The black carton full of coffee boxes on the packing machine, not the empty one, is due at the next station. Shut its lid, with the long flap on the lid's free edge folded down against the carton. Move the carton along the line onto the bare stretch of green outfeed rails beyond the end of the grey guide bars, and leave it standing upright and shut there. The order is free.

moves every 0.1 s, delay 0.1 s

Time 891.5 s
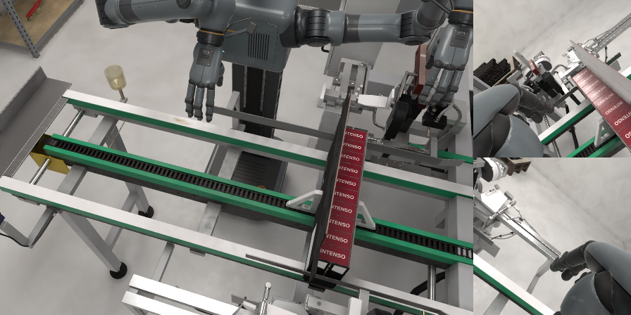C557 R486678409500600500471500404096t517487622i529606624m506607625r482607621e419661473 L617665411500600500530500596096t517513622i529394623m506393625r482393621e638687488

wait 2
L499500500
L498501499501500501500
L496503498501500502500
L495504497501499503500e500505496
L494504496502499504500e499504492
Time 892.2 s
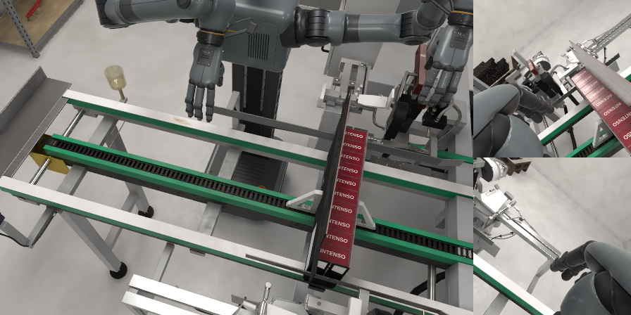C557 R486678409500600500471500404096t517487622i529606624m506607625r482607621e419661473 L616666410498600501529500596096t517513622i529394623m506393625r482393621e638688488

L492504495503499504500e499504493
L490505494503499505500e499504493
L488506494503499506500e499504492
L487507493504499506500e498505489
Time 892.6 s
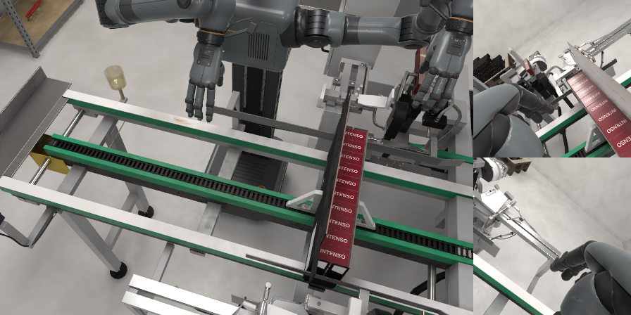C557 R486678409500600500471500404096t517487622i529606624m506607625r482607621e419661473 L612668408491600505528498596096t517513622i529394623m506393625r482393621e637689484

L485506493504499506500e498504490
L483506492505499506500e497503487
L481506492506499507500e497503488
L479506492506499507500e496503485
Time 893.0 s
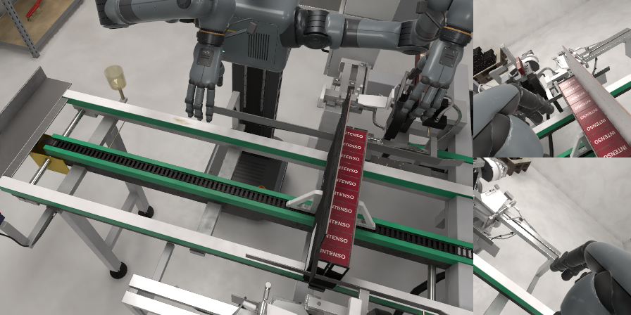C557 R486678409500600500471500404096t517487622i529606624m506607625r482607621e419661473 L605671405482598512527493596096t517513622i529394623m506393625r482393621e636690479

L478505492506498507500e496504485
L476504492507498506500e495502484
L475503492507498506500e495500485
L474502492507498506500e494499484
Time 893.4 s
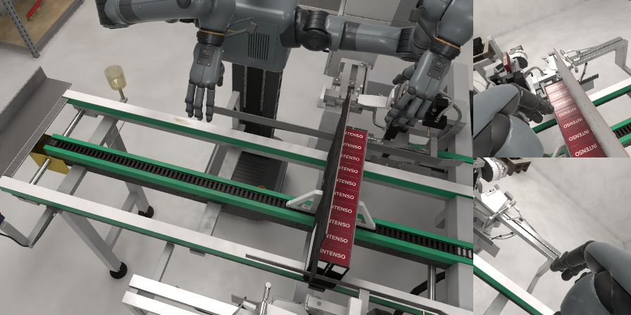C557 R486678409500600500471500404096t517487622i529606624m506607625r482607621e419661473 L595673402473594521525486596096t517513622i529394623m506393625r482393621e634691472

L472501493508498506500e493499483
L471501494509497505500e492497481
L471499495509497504500e492495483
L471499495508496503500e492495484
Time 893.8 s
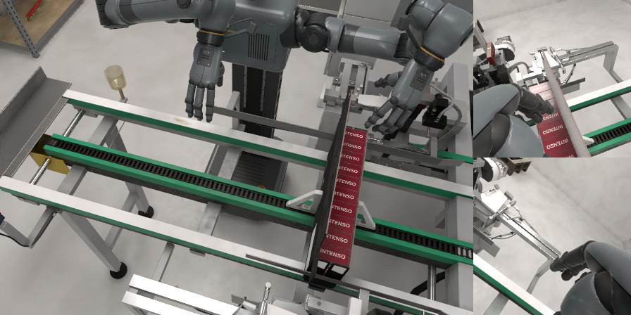C557 R486678409500600500471500404096t517487622i529606624m506607625r482607621e419661473 L582673399465588532523475594096t517513622i529394623m506393625r482393621e630689465

L471498496508495503500e491495483
L471497496509494502500e491494485
L471498495509493501500e490490485
L470498495509491501500
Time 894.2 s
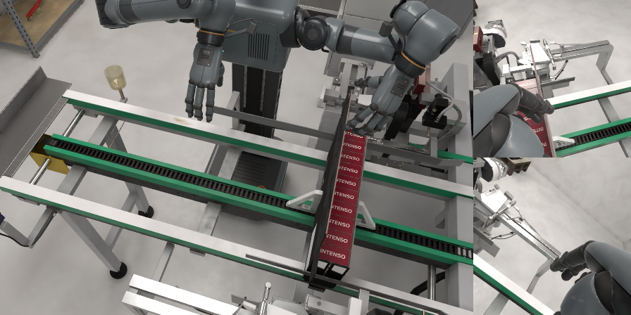C557 R486678409500600500471500404096t517487622i529606624m506607625r482607621e419661473 L570672398459582540516463592096t517513622i529394623m506393625r482393621e626685458

L470498495509490500500
L471499495508488499500e489489486
L472499495507487498500e490485490
L473498496506487497500e490483492
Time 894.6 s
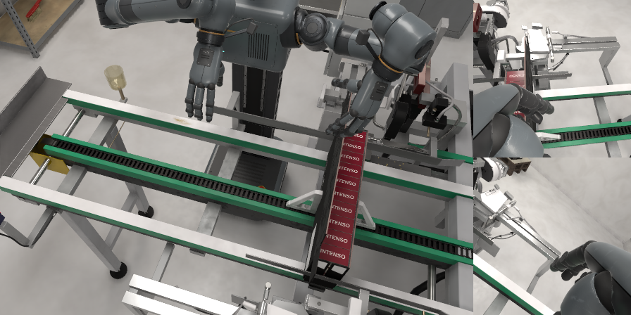C557 R486678408500600500471500404096t517487622i529606624m506607625r482607621e419661473 L557672395453577543501451587096t517513622i529394623m506393625r482393621e621681452

L474497496506487497500e490483493
L476498497505486497500e490482494
L478498497504485496500e490483495
L481497498503485496500e490483496
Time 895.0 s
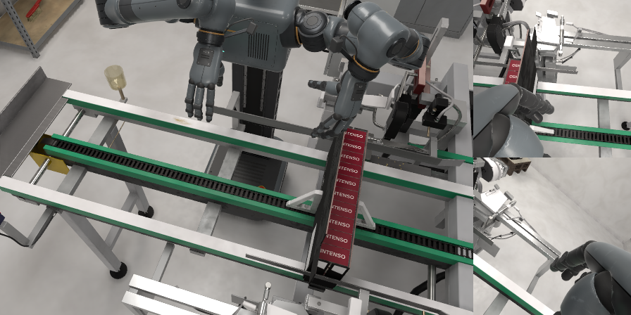C557 R486678409500600500471500404096t517487622i529606624m506607625r482607621e419661473 L546671394448576540481444581096t517513622i529394623m506393625r482393621e617673449

L483496499503485496500e491482498
L486497499502485496500e492481500
L488497499501485496500e492482501
L490496499500485496500e493483502
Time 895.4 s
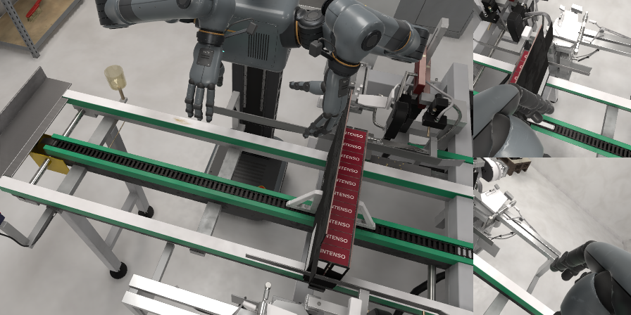C557 R486678409500600500471500404096t517487622i529606624m506607625r482607621e419661473 L539670392445577531460443572096t517513622i529394623m506393625r482393621e613665448

L493495499500485496500e493483503
L495495499500486497500e494483505
L497495499499486497500e495485506
L499495499498486497500e496486506
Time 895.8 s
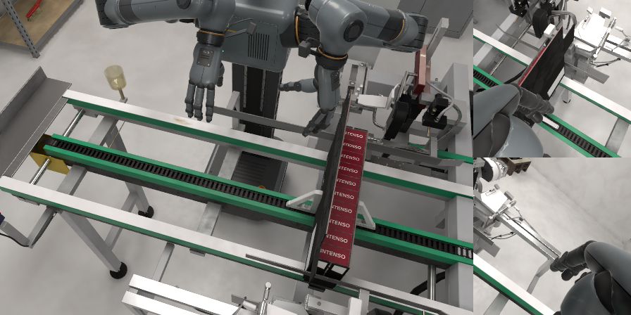C557 R486678409500600500471500404096t517487622i529606624m506607625r482607621e419661473 L536668391443580519443445561096t517513622i529394623m506393625r482393621e610658450

L500496499498487497500e496487506
L501496499498488498500e496488506
L502495499498489498500e497489506
L502495499498490499500e498490506
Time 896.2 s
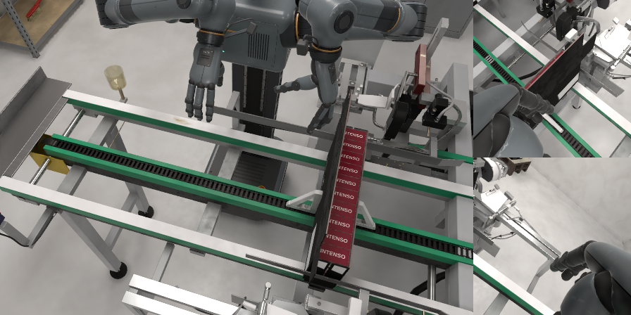C557 R486678409500600500471500404096t517487622i529606624m506607625r482607621e419661473 L537666390444583506430449550096t517513622i529394623m506393625r482393621e609653453

L503496499499491499500e498492505
L503497500499492499500e498493505
L503497500498493499500
L502497500498495499500
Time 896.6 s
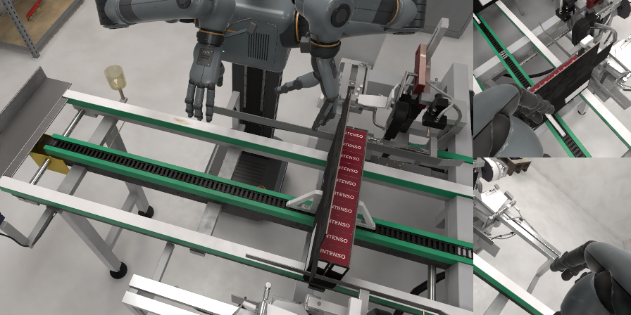C557 R486678409500600500471500404096t517487622i529606624m506607625r482607621e419661473 L538664390445583497423451541096t517513622i529394623m506393625r482393621e608650455

L502498500499496500500e499496503
L501498500e499495503
L501499500500499500500
hold
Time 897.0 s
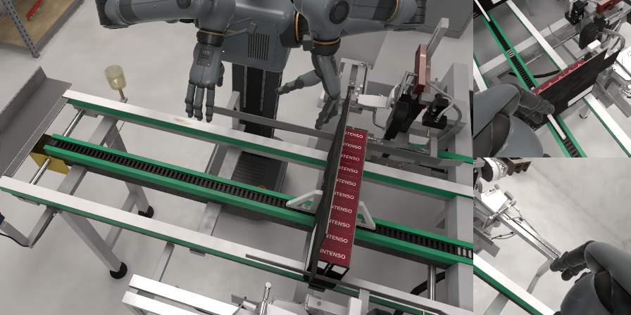C557 R486678409500600500471500404096t517487622i529606624m506607625r482607621e419661473 L538663389445583493421451538096t517513622i529394623m506393625r482393621e608649456

hold
hold
R502502500500501498500 L500504499
R505504499500503496500 L501509498501499500500
R510508497500506493500 L501517497502499501500
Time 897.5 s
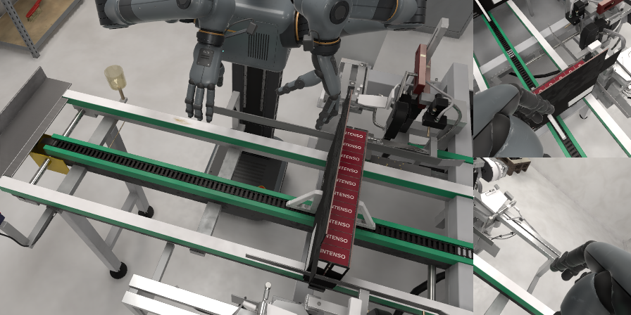C557 R487679408502600500470500405096t517487622i529606624m506607625r482607621e419662472 L539665389445584493421451537096t517513622i529394623m506393625r482393621e608649455

R515512496500508490500 L502525495503499502500
R519516495500510487500 L503531493504499502500
R520517494500511486500 L503534493505499502500
R520517494500512486500 L503535493505498502500
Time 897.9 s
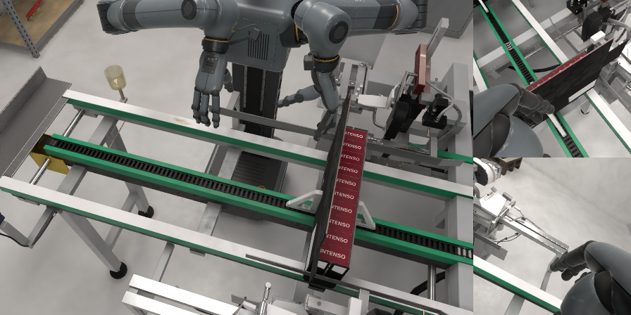C557 R494684406518598498459506409096t517487622i529606623m506607625r482607621e421666469 L539676387443582497422448534096t517513622i529394623m506393625r482393621e611653455

R520518495500512485500 L505534493504498502500
R520518496500511485500 L512530492503499501500
R520518495500511486500 L519525491503499501500
R520517495500512486500 L527516490
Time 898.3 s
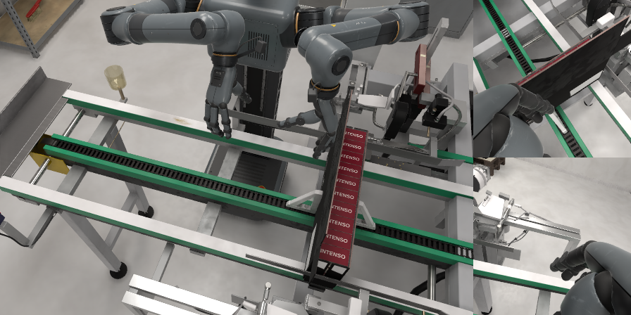C557 R503692404539592494446517418096t517487622i529606623m506607625r482607621e423671466 L543690383442581500422444529096t517513622i529394623m506393625r482393621e614657454

R521518496500512485500 L533509490e511506510
R521518496500511485500 L534506490
R520518496500511486500 L533505491
R520518495500512486500 L533507490
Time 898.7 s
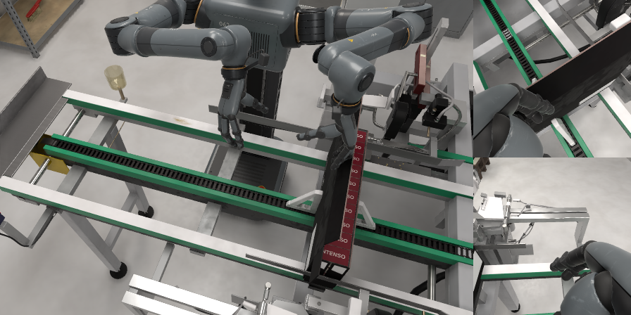C557 R513699401556582486438530428096t517487622i529606623m506607625r482607621e425678463 L557694379441581501423443528096t517513622i529394623m506393625r482393621e618660458

R521519495500512485500 L533508490
R521519496500511485500 L532513490
R521518496500511486500 L530516491
R521518496500512486500 L527520492
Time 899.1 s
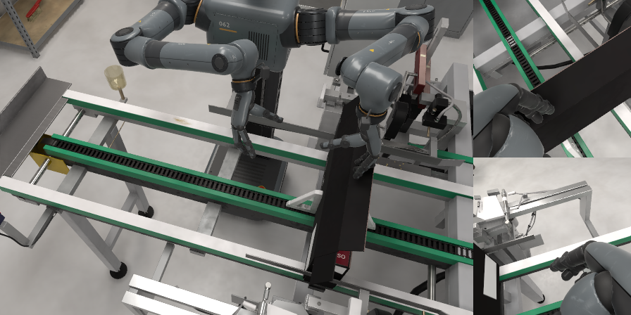C557 R523707399569568475434545439096t517487622i529606623m506607625r482607621e428685460 L571699375441581501422443528096t517513622i529394623m506393625r482393621e622664461

R521519496500512485500 L525522492500500500500
R521519496500511485500 L522524493
R522519496500511486500 L519526495
R522519495500512486500 L514526496
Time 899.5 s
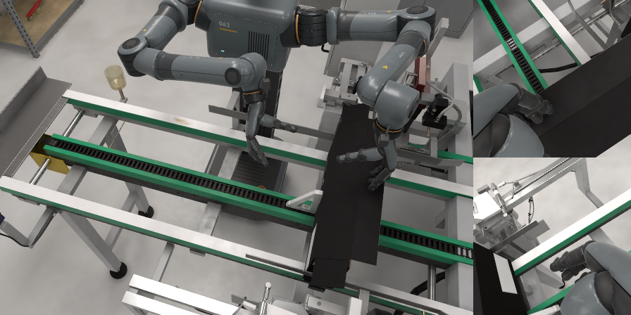C557 R532714397577552463436559451096t517487622i529606623m506607625r482607621e432692457 L581709372441581501423443528096t517513622i529394623m506393625r482393621e624667463

R523519495500512486500 L510526497
R526518494500511487500 L507526498
R530519492500509488500 L505525499
R533517490500507491500 L503523500
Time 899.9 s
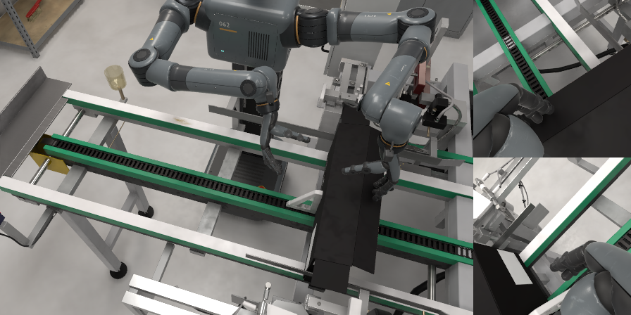C557 R543722393579536450442572461096t517487622i529606623m506607625r482607621e441699455 L585720370441581501422443528096t517513622i529394623m506393625r482393621e625669463

R533513488500505494500 L501522500
R531510488e532507496 L498520501
R529508488 L495518502
R526506489 L492515503
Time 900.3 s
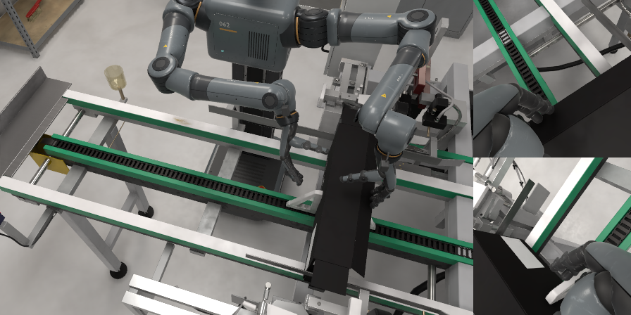C557 R558728388578531446446576465096t517487622i529606623m506607625r482607621e455702453 L585730370441581501422443528096t517513622i529394623m506393625r482393621e625670463

R524505491 L490511503
R519503494 L490508503
R514500496 L491505503
R510499497 L492502503
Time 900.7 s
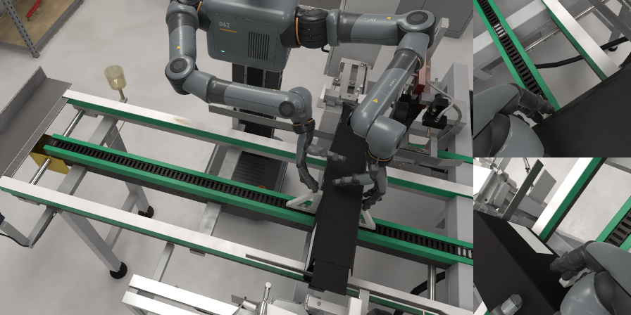C557 R567730384578531446445576465096t517487622i529606623m506607625r482607621e465702453 L582734371441581501422444528096t517513622i529394623m506393625r482393621e625670462

R508499497e510493500 L493500503
L496500502e499496501
hold
L499499500
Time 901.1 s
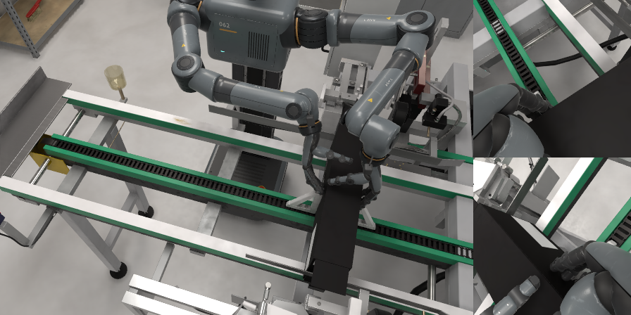C557 R570730383578531446445576465096t517487622i529606623m506607625r482607621e467700453 L579735372441581501422443528096t517513622i529394623m506393625r482393621e624669462

hold
R500500500
R503501499
R505501499e506494500
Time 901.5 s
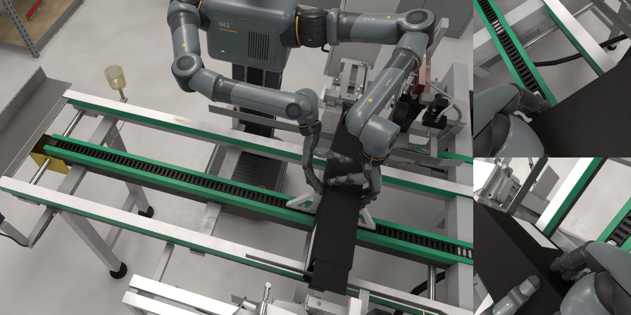C557 R570730383578531445445576465096t517487622i529606623m506608624r482607621e468700453 L579735372441581501422443528096t517513622i529394623m506392624r482393621e624669462

R506500500e507492500 L498500500m500501500
R508499501e505493501 L496500500
R509499501e507493501 L494501500e499499498
R509500501m500496501e505493500 L493501501m500503501
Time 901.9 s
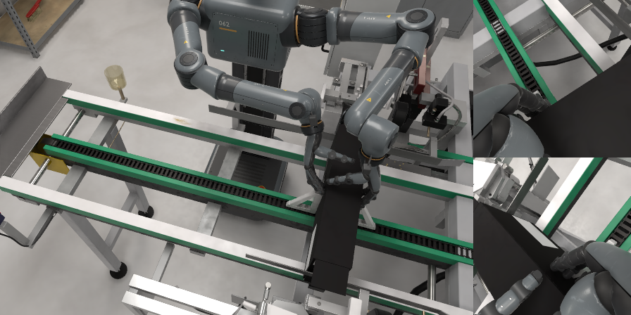C557 R571729383577532445444575465096t517487622i529608623m506611623r482609620e470696453 L578735372442581501422444527096t517513622i529392623m506390624r482391620e624669462

R509500501m500494502e506494501 L493500501m500505501r500503501e499502499
R510500501i500498501m500493502r500497501e506495501 Li500504501m500506502r500504501
Ri500497501m500492503r500496501 L494501500m500508502r501506502
Rm500490503 Li499506502m500509502
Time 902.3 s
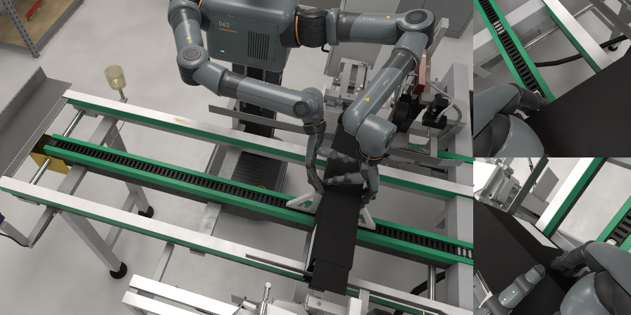C557 R572729383576533444443574466096t517487622i529609622m506612623r482610620e472693453 L578734372443582500421445527096t517513622i529390622m506388623r482389620e624669461

Ri500496502m500489503r501495502 Lm500510503r501508503
Ri500495502m500488503r501494502 Li499507503m500511503
R509500502m500487503 Li499508503r501509503
R511499502m500486503 L493501501m500512502
R514498502i500495502m500486503r501494502e506497501 L491500501i499508503m500512502r501509502e500500500
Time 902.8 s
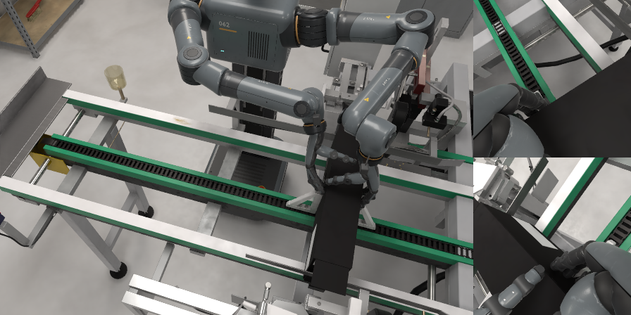C557 R572730383576534444442574466096t517487622i529607623m506611623r482609620e472693453 L578734372443582500421445527096t517513622i529392623m506390624r482390620e624669461

R514495503m500485503e507493500 L490499501m500513502r501510502
R514493503m500484503r501493502e504494501 L491498501i499509503
R513492502i499494502m500482503r501492502e502496501 L491496501m500514502r501511503
R512491501i499493503m500480504e502494501 L491494502i499509503m500514502
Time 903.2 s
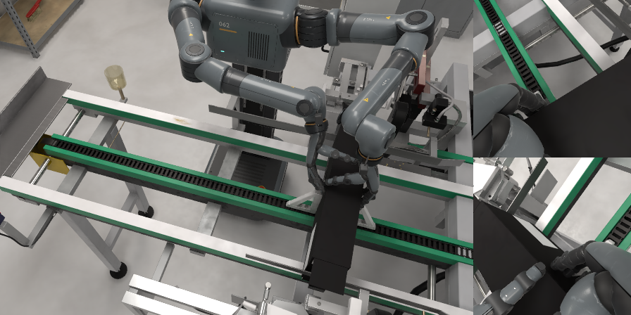C557 R573729384575535444441574468096t517487622i529609622m506613623r482610620e473689454 L578734372443582501421445527096t517513622i529393623m506390624r482390620e624669461

Ri499492503m500479504r501490503 Lm500515502r501512503
Ri499491503m500478504
Ri499491503m500476504r501489503 Li499509503m500516502r501513504
Ri499490503m500476503 Li499509503m500516502r501514504
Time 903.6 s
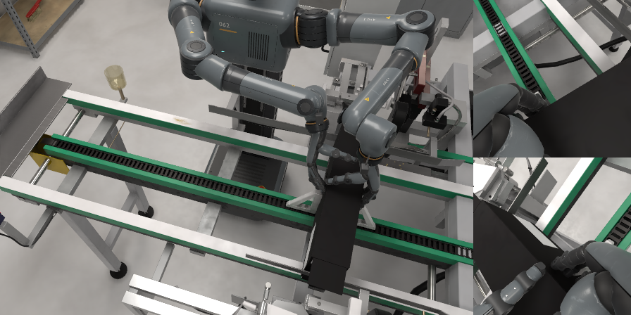C557 R573728383575535444441574468096t517487622i529609622m506613623r482609620e474687454 L578734372443582500421445527096t517513622i529393623m506390624r482390620e624669462

Rm500475503r501489503 Li499509503m500517502
Ri499489503m500474503 Li499509503
Ri499489504m500473503r501489503 Lm500517502r501514503
Rm500473503 Lr501514503
Rm500472503 Lr501515503
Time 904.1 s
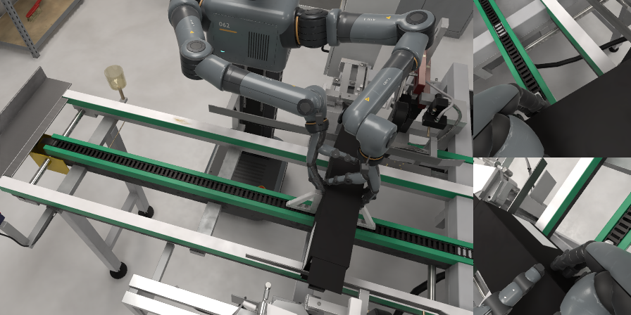C557 R572728383575536444441574468096t517487622i529607623m506611624r482607621e474687454 L578734372443582500421445527096t517513622i529394624m506392624r482392621e624669462

Rm500471502 Lm500517502
Ri499490503r501490502
Ri499490503m500471502r501490502 Lm500517502
Rm500470502 L489498503m500517502
Rm500470502 Lr501515504
hold
Rm500469502 Li499507502m500517502
hold
Rm500468502r501492502 Lm500518502
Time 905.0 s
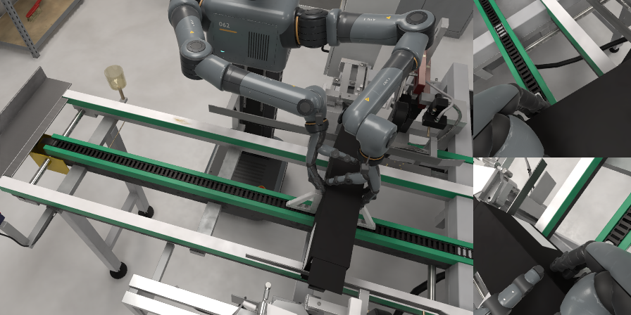C557 R572728383574536444440574469096t517487622i529606624m506610624r482606621e474687454 L579734372444583500421446527096t517513622i529395624m506393625r482393621e624669462

Lm500517502
Rm500467501 Li499505502r501515503
Rr501493502
hold
Ri499492502m500466501r501494501 Li500505502
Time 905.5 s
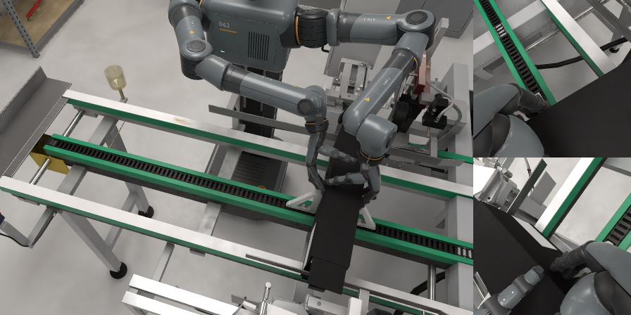C557 R572728383574536444440574469096t517487622i529605624m506609624r482606621e474687454 L579734372444583500420446527096t517513622i529395624m506393625r482393621e624669462

hold
Li500505502r501515502
Rm500465500 Li500504501
Rr500495501
hold
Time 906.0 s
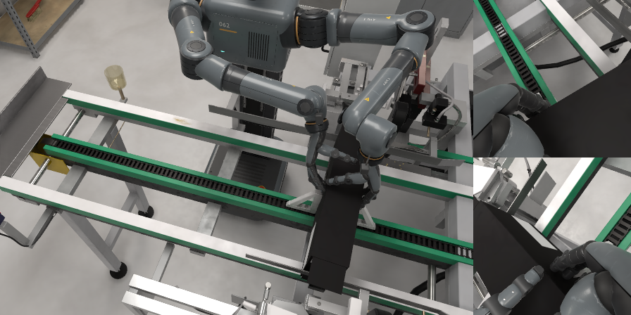C557 R572728383574536444440574469096t517487622i529605624m506609624r482605621e474687454 L579734372444583501421446528096t517513622i529395624m506393625r482393621e624669462

Rr500496501
R514494502497495494500 Li500504501
R514494502497494494500i499491502r500497502 L489498503500498504500m500517501
R513493502497493493500e498499499 L489497503500497504500r501514503
R513492502i499490502r500498501e498496500 L489496503
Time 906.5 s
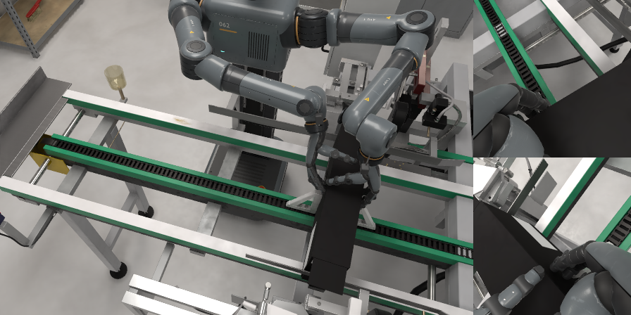C557 R572728383575536445440574468096t517487622i529605623m506609624r482605622e473686454 L579734372444583499420446526096t517513622i529395623m506393624r482393620e624669462

R514490502i499489503e500495501 L489494503500499503500i499505502r501515504
R514488503497495494500i499488503 L489492503
R514486503i499487503r500499500 L489490503i500505501
R514484503i499486503 L489488503i500504501m500518502
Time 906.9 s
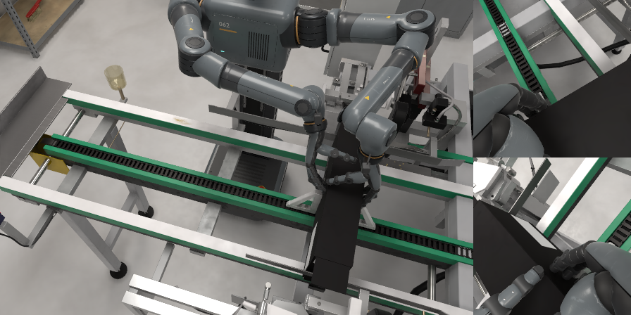C557 R572726383576536446441574466096t517487622i529604624m506608624r482605622e472684454 L579732372444583498420446525096t517513622i529394624m506392624r482392621e624669462

R514485503 L489489502r502516504
Ri499487503 Li499506502
Rr500500501 Li499507502r502517504
Rr500500501
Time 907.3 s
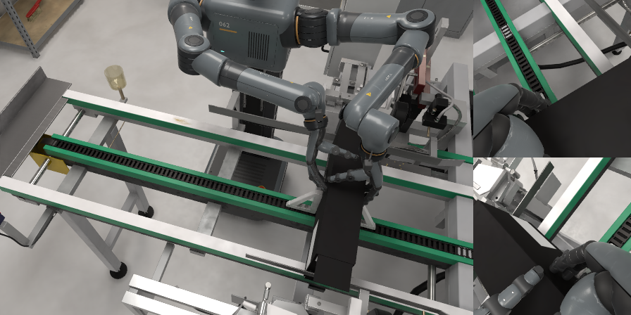C557 R572724383576536446442574466096t517487622i529603624m506608624r482606622e472683454 L579729372444583498420446525096t517513622i529395623m506392624r482392621e624668462

Rm500466501r500501500 Li499508502m500518502
R515492503i499487503r500500499 L488496503i499509502r502517503
R515488503 L488491503i499511503m500518502
R515480503 L488484503i499513503
R515471503 L488474503i499514504m500518502
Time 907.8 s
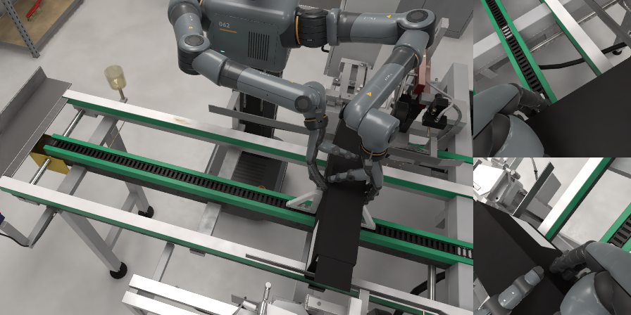C557 R572722383576536446441574466096t517487622i529603624m506608624r482606621e472682454 L579728372444583498420446525096t517513622i529395624m506393624r482393621e624668462

R515462503r500501500 L488466503i499514504m500518502
R514455503 L487458503i499515503
R514453503m500467500 L486455504i499513503
R513455502m500468500 L486458504
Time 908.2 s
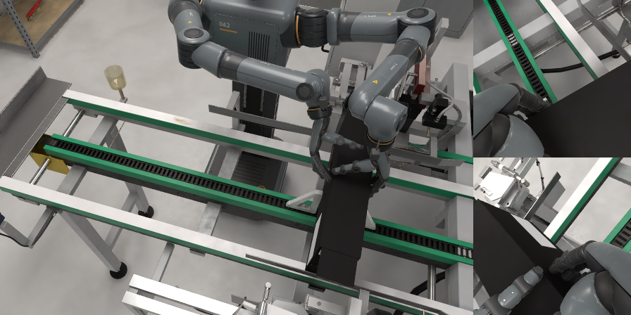C557 R572708383576536446441574466096t517487622i529602625m506606625r482607621e473675455 L579713371444583498419446525096t517513622i529396624m506393625r482393621e623666462

R513460503 L485463504
R511466503m500469500 L483468504
R505473504m500470501 L477474505
R495484507m500471501 L467483509
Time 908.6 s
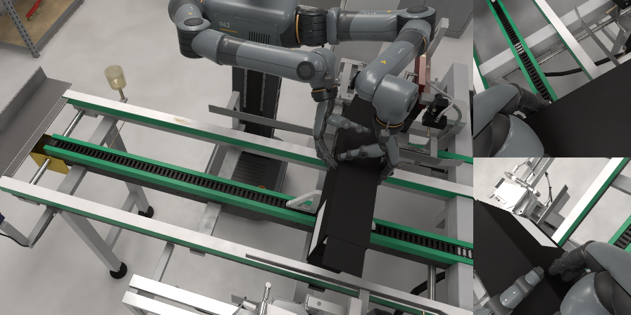C557 R571693384576536446441574466096t517487622i528600625m506605624r482607621e472669457 L579699372444583498420446525096t517513622i529396624m506393625r482392621e622664461

R485492510 L457491513r502518503e492491495
R476496512498496493500m500472501 L449495515
R470497514 L443496517
R466497516m500473502 L439497519
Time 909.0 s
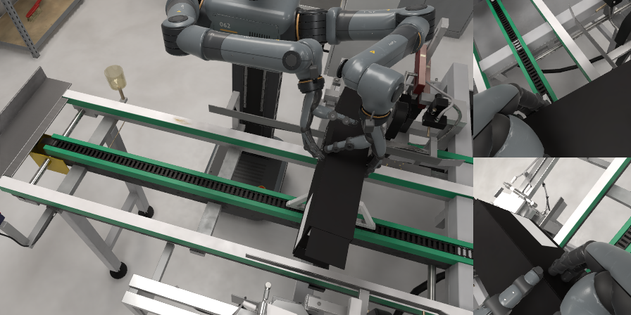C557 R558690387576536446441574467096t517487622i528599625m506605624r482607621e456668456 L566697375444583498420446525096t517513622i529396624m506393625r482392621e618661459

R463498516 L436498521
R461498517m500474502 L434498522r502519503
R461498517 L434497522e477484484
R461497517498495494500m500474502 L434497522502500504500e474482484
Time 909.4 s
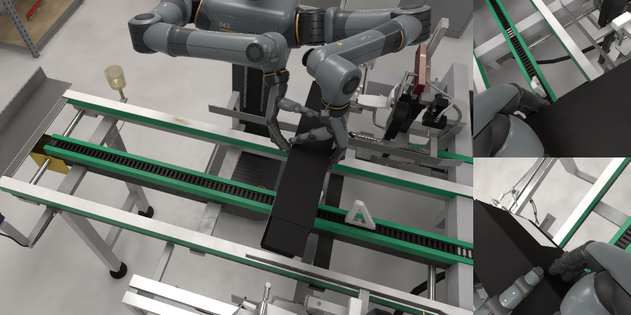C557 R536691394576536446441574467096t517487622i528600625m506606625r482607621e433669461 L544697382444583498419446525096t517513622i529396624m506393625r482392621e612656453

R461497516 L435497522
R462497516m500474502 L435498522r502519504
R462498516498495493500 L436498522m500517502
R462498516m500474502 L436498522e463485485
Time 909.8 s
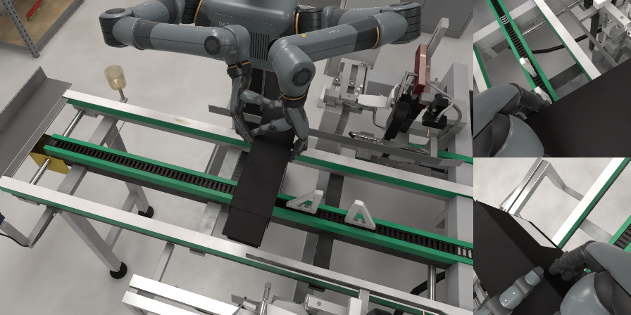C557 R514691400576537446441574467096t517487622i529601625m506606625r482607621e413673472 L521697389444583499419446524096t517513622i529396624m506393625r482393621e600651446

R461497516 L435497522e460485487
R461497516 L435497522
R461498516 L436497522
R462498516 L436497522
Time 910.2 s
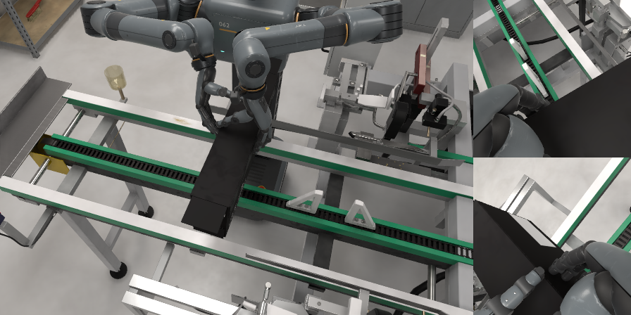C557 R491691407576536447442575468096t517487622i529601625m506607625r482607621e397677491 L498697396445583499419447524096t517513622i529396624m506393625r482393621e583646441

R462497515498496494500 L436497522e452492494
R462497516m500474501 L437497523501500504500
R462498516 L437496523
R462498516 L436497523
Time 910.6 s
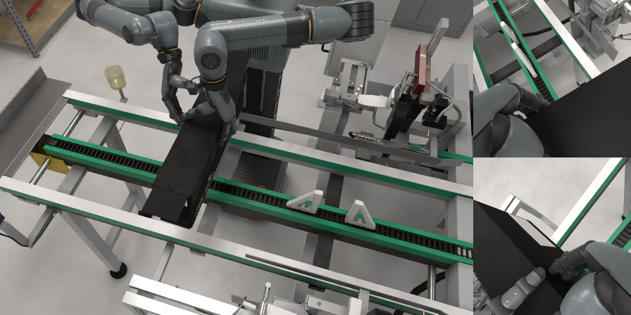C557 R468691414576537447442575468096t517487622i529601625m506607625r482607621e389678513 L476698402445584499419447524096t517513622i529396624m506393625r482393621e563644439

R462498515m500475501 L436497523
R462498515 L437497522e448503508
R464501514 L439500522e450506510
R469509513498496494500 L444508521e454511510
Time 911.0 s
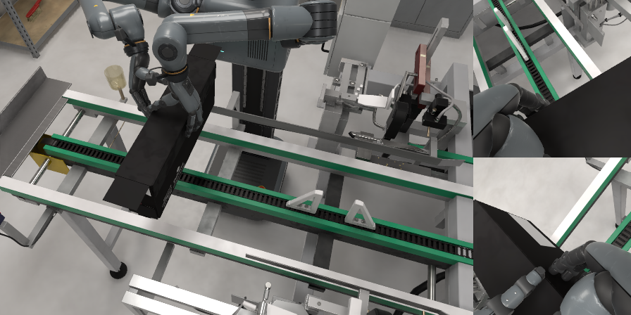C557 R446692421576536447442575468096t517487622i529601625m506607625r482607621e391673537 L453698409446584500419447524096t517513622i529396624m506393625r482393621e542645441

R477519510 L453519519e463514507
R491531505 L467529513e476514502
R504538501498496494500 L479536508e486509501
R513540499 L487538505e490503503
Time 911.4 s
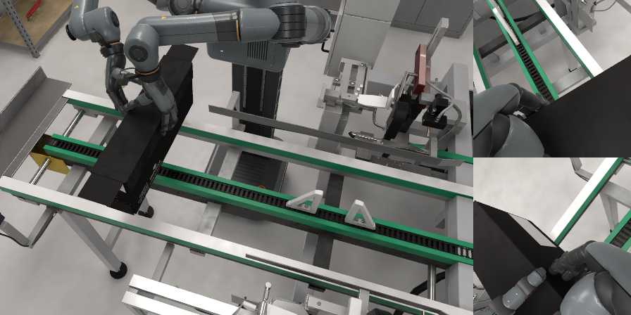C557 R432702426577536447442575467096t517487622i529601625m506607625r482607621e396667547 L439708414446584499419447524096t517513622i529396624m506393625r482393621e531651443

R515537498 L490535506m500516501e491500505
R516534499 L491531507501500505500e491500506
R516528499 L490525507e492501505
R516519499 L490515505e493502504
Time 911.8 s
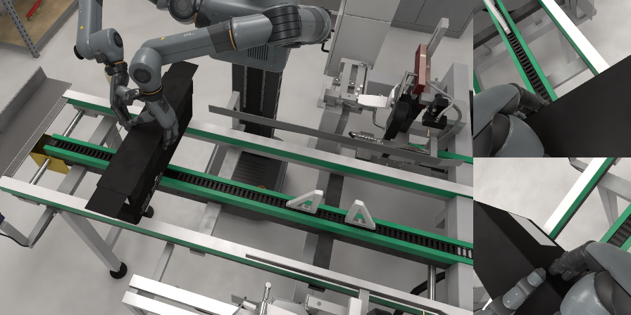C557 R431718425577536447442575467096t517487622i528600625m506607624r482607621e394669546 L439725414445583500419447524096t517513622i529396624m506394625r482394621e528651444

R517511498m500475502 L491508505m500515501r502517503e495501503
L491501505
hold
Rm500476502
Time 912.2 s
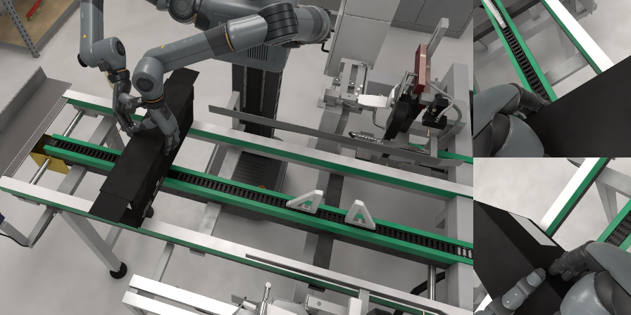C557 R431722425577536447442575468096t517487622i528600625m506607625r482607621e394670545 L439729414445583500419446524096t517513622i529396624m506394625r482394621e527651445

hold
Lm500514502
hold
R516499498498496494500 Lr502516502
R516502498 L490499505501500504500m500514501
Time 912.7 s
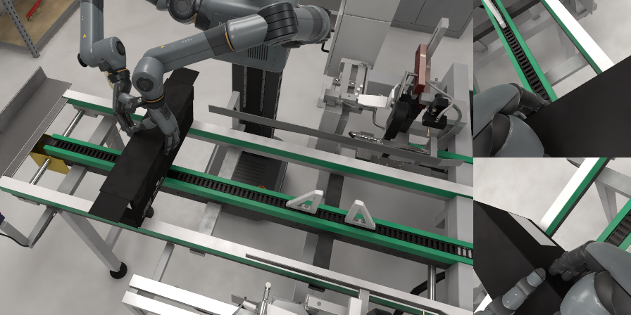C557 R431722425577536447442575468096t517487622i528600625m506607625r482607621e394670546 L439729414445583500419447524096t517513622i529396624m506393625r482394621e527651445

R515506497498496493500 L490503505501499503500
R514510496498496492500 L489506504501499502500
R514512496498496492500 L488508504501499502500
R515512497 L489508504m500513502
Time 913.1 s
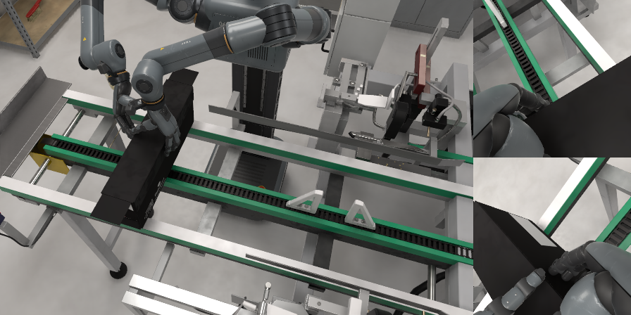C557 R431726425578534447444576467096t517487622i528600625m506607625r482607621e393671544 L438732414447585500418448524096t517513622i529396624m506394625r482394621e524653445

R516510497498496493500 L490506504501500503500r501515503
R517507498 L491504505
R517505498m500477502 L491503506e495501503
hold
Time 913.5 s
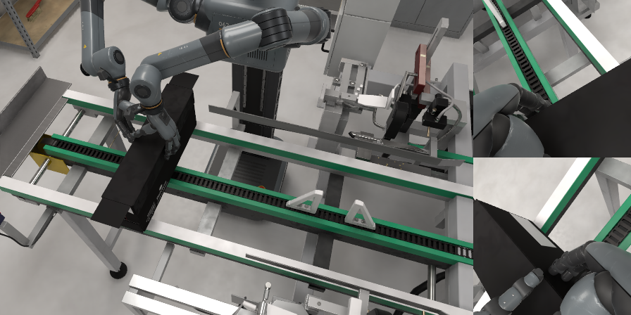C557 R430730425578533447445577466096t517487622i528600625m506605625r482607621e392673544 L438735414448585499417450524096t517513622i529397624m506394625r482394621e523654445

Rm500479502 L490503505m500512501r501514504
Ri499491502m500480502
Rm500481502
Lm500511501
R514502498i499492501m500482502 L493503504r501513503
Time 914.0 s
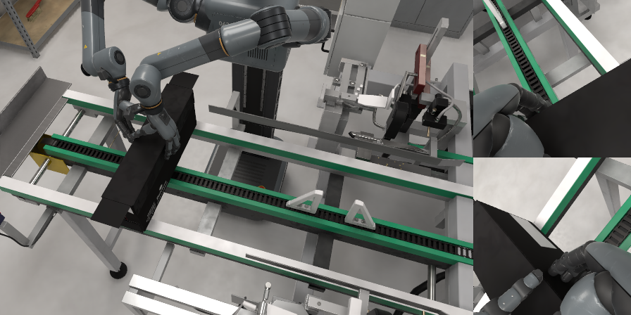C557 R430730425578533447445576466096t517487622i528599626m506604625r482607621e392673544 L438735414449586499417450524096t517513622i529397624m506395625r482394622e523654445

R509503498i499493501m500483502 L497504503m500510502
R502503499 L504505500
R495501502m500486501 L511504497i499510502m500507501r501510502
R485497505i500497501m500489501 L519498495m500503500r501506501
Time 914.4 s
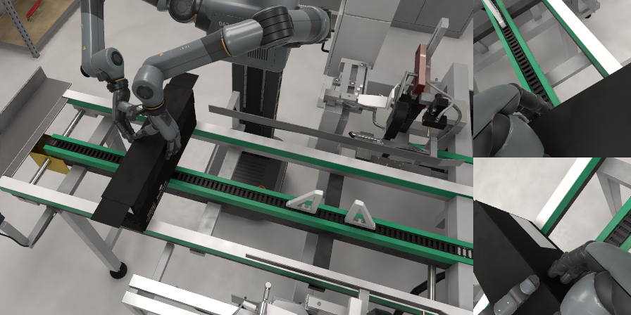C557 R428731425580531448447578465093t517487622i528594626m506598626r482607621e392673544 L440736413447585500418449524093t517513622i528405626m506402626r483402624e526653444

R476491508i500505500m500496500 L526488493i500500499m500495499r500503500e526483497
R471483510i501511498m500512499 L531476493i501489498m500491499r499490498e530478500
R468475511i501512497m500516498 L531468494i501487497m500491499r499488497
R467471512m500515498 L531465495m500494499r499488497
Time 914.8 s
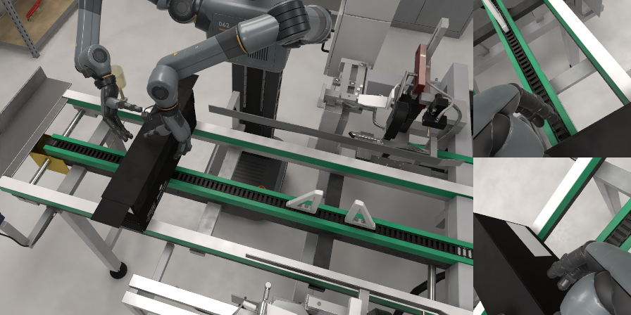C557 R418726429581529449450579464094t517487622i528600625m506596626r482607621e396667549 L451729410445583500419446524096t517513622i528402626m506397625r483402623e539644443

R466471511 L530465495i501495498
R468473510i500502499 L528467495
R472476509 L525471495
R479482507 L518478496e517491506
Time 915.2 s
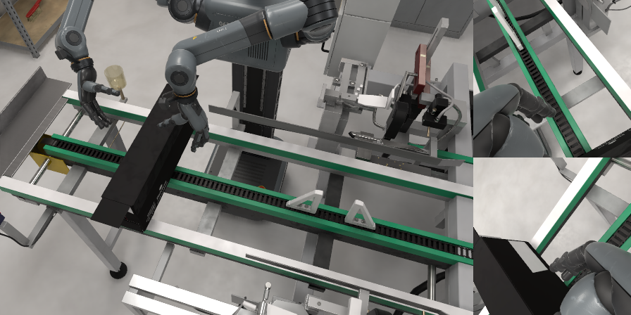C557 R404714434581528449450579464096t517487622i529605624m506607625r482607621e400663553 L464715408444583500419446523096t517513622i529399625m506393625r482393621e553638445

R487489505 L511486498
R493495502 L505493499
hold
L500500499
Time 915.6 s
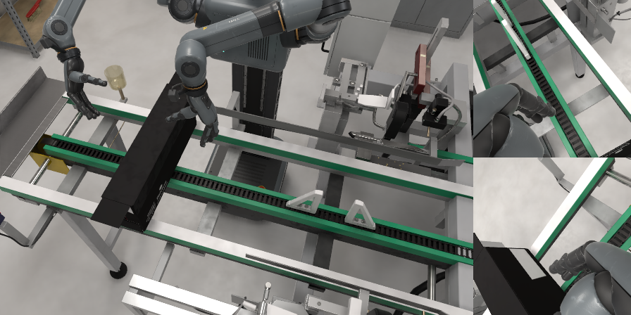C557 R398709436582528450450579464096t517487622i529603625m506607625r482607621e400662553 L468709408445583500419446523096t517513622i529398625m506393624r482393621e555636446

R501500500
hold
hold
hold
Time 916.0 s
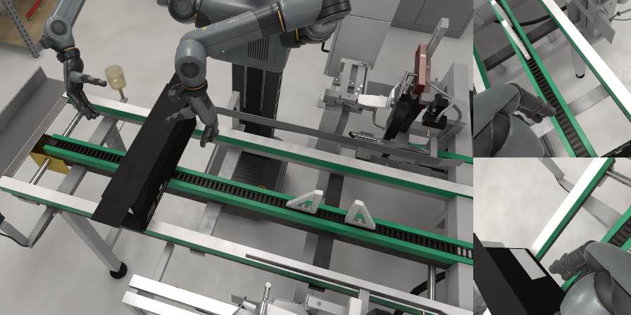C557 R399709436582528450450579464096t517487622i529603625m506607625r482607621e400662553 L469710407445583500419446523096t517513622i529398625m506393624r482393621e555637446

hold
hold
hold
hold
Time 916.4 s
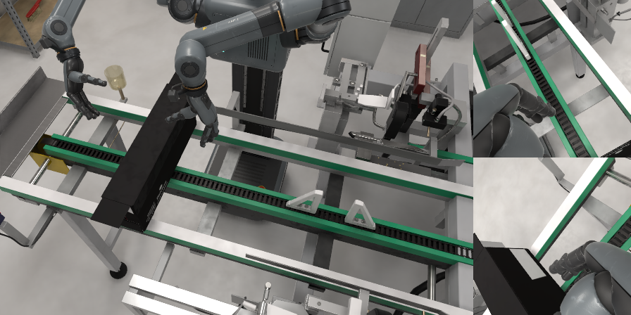C557 R399709436582528450450579464096t517487622i529603625m506607625r482607621e400662553 L468710407445583500419446523096t517513622i529398625m506393624r482393621e555637446

hold
hold
hold
hold
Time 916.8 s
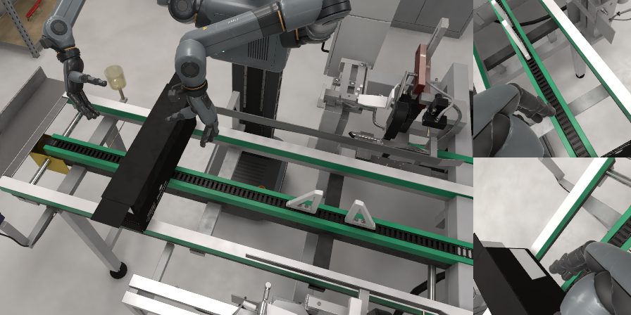C557 R399709436582528450450579464096t517487622i529603625m506607625r482607621e400662553 L468710407445583500419446523096t517513622i529398625m506393624r482393621e555637446

done
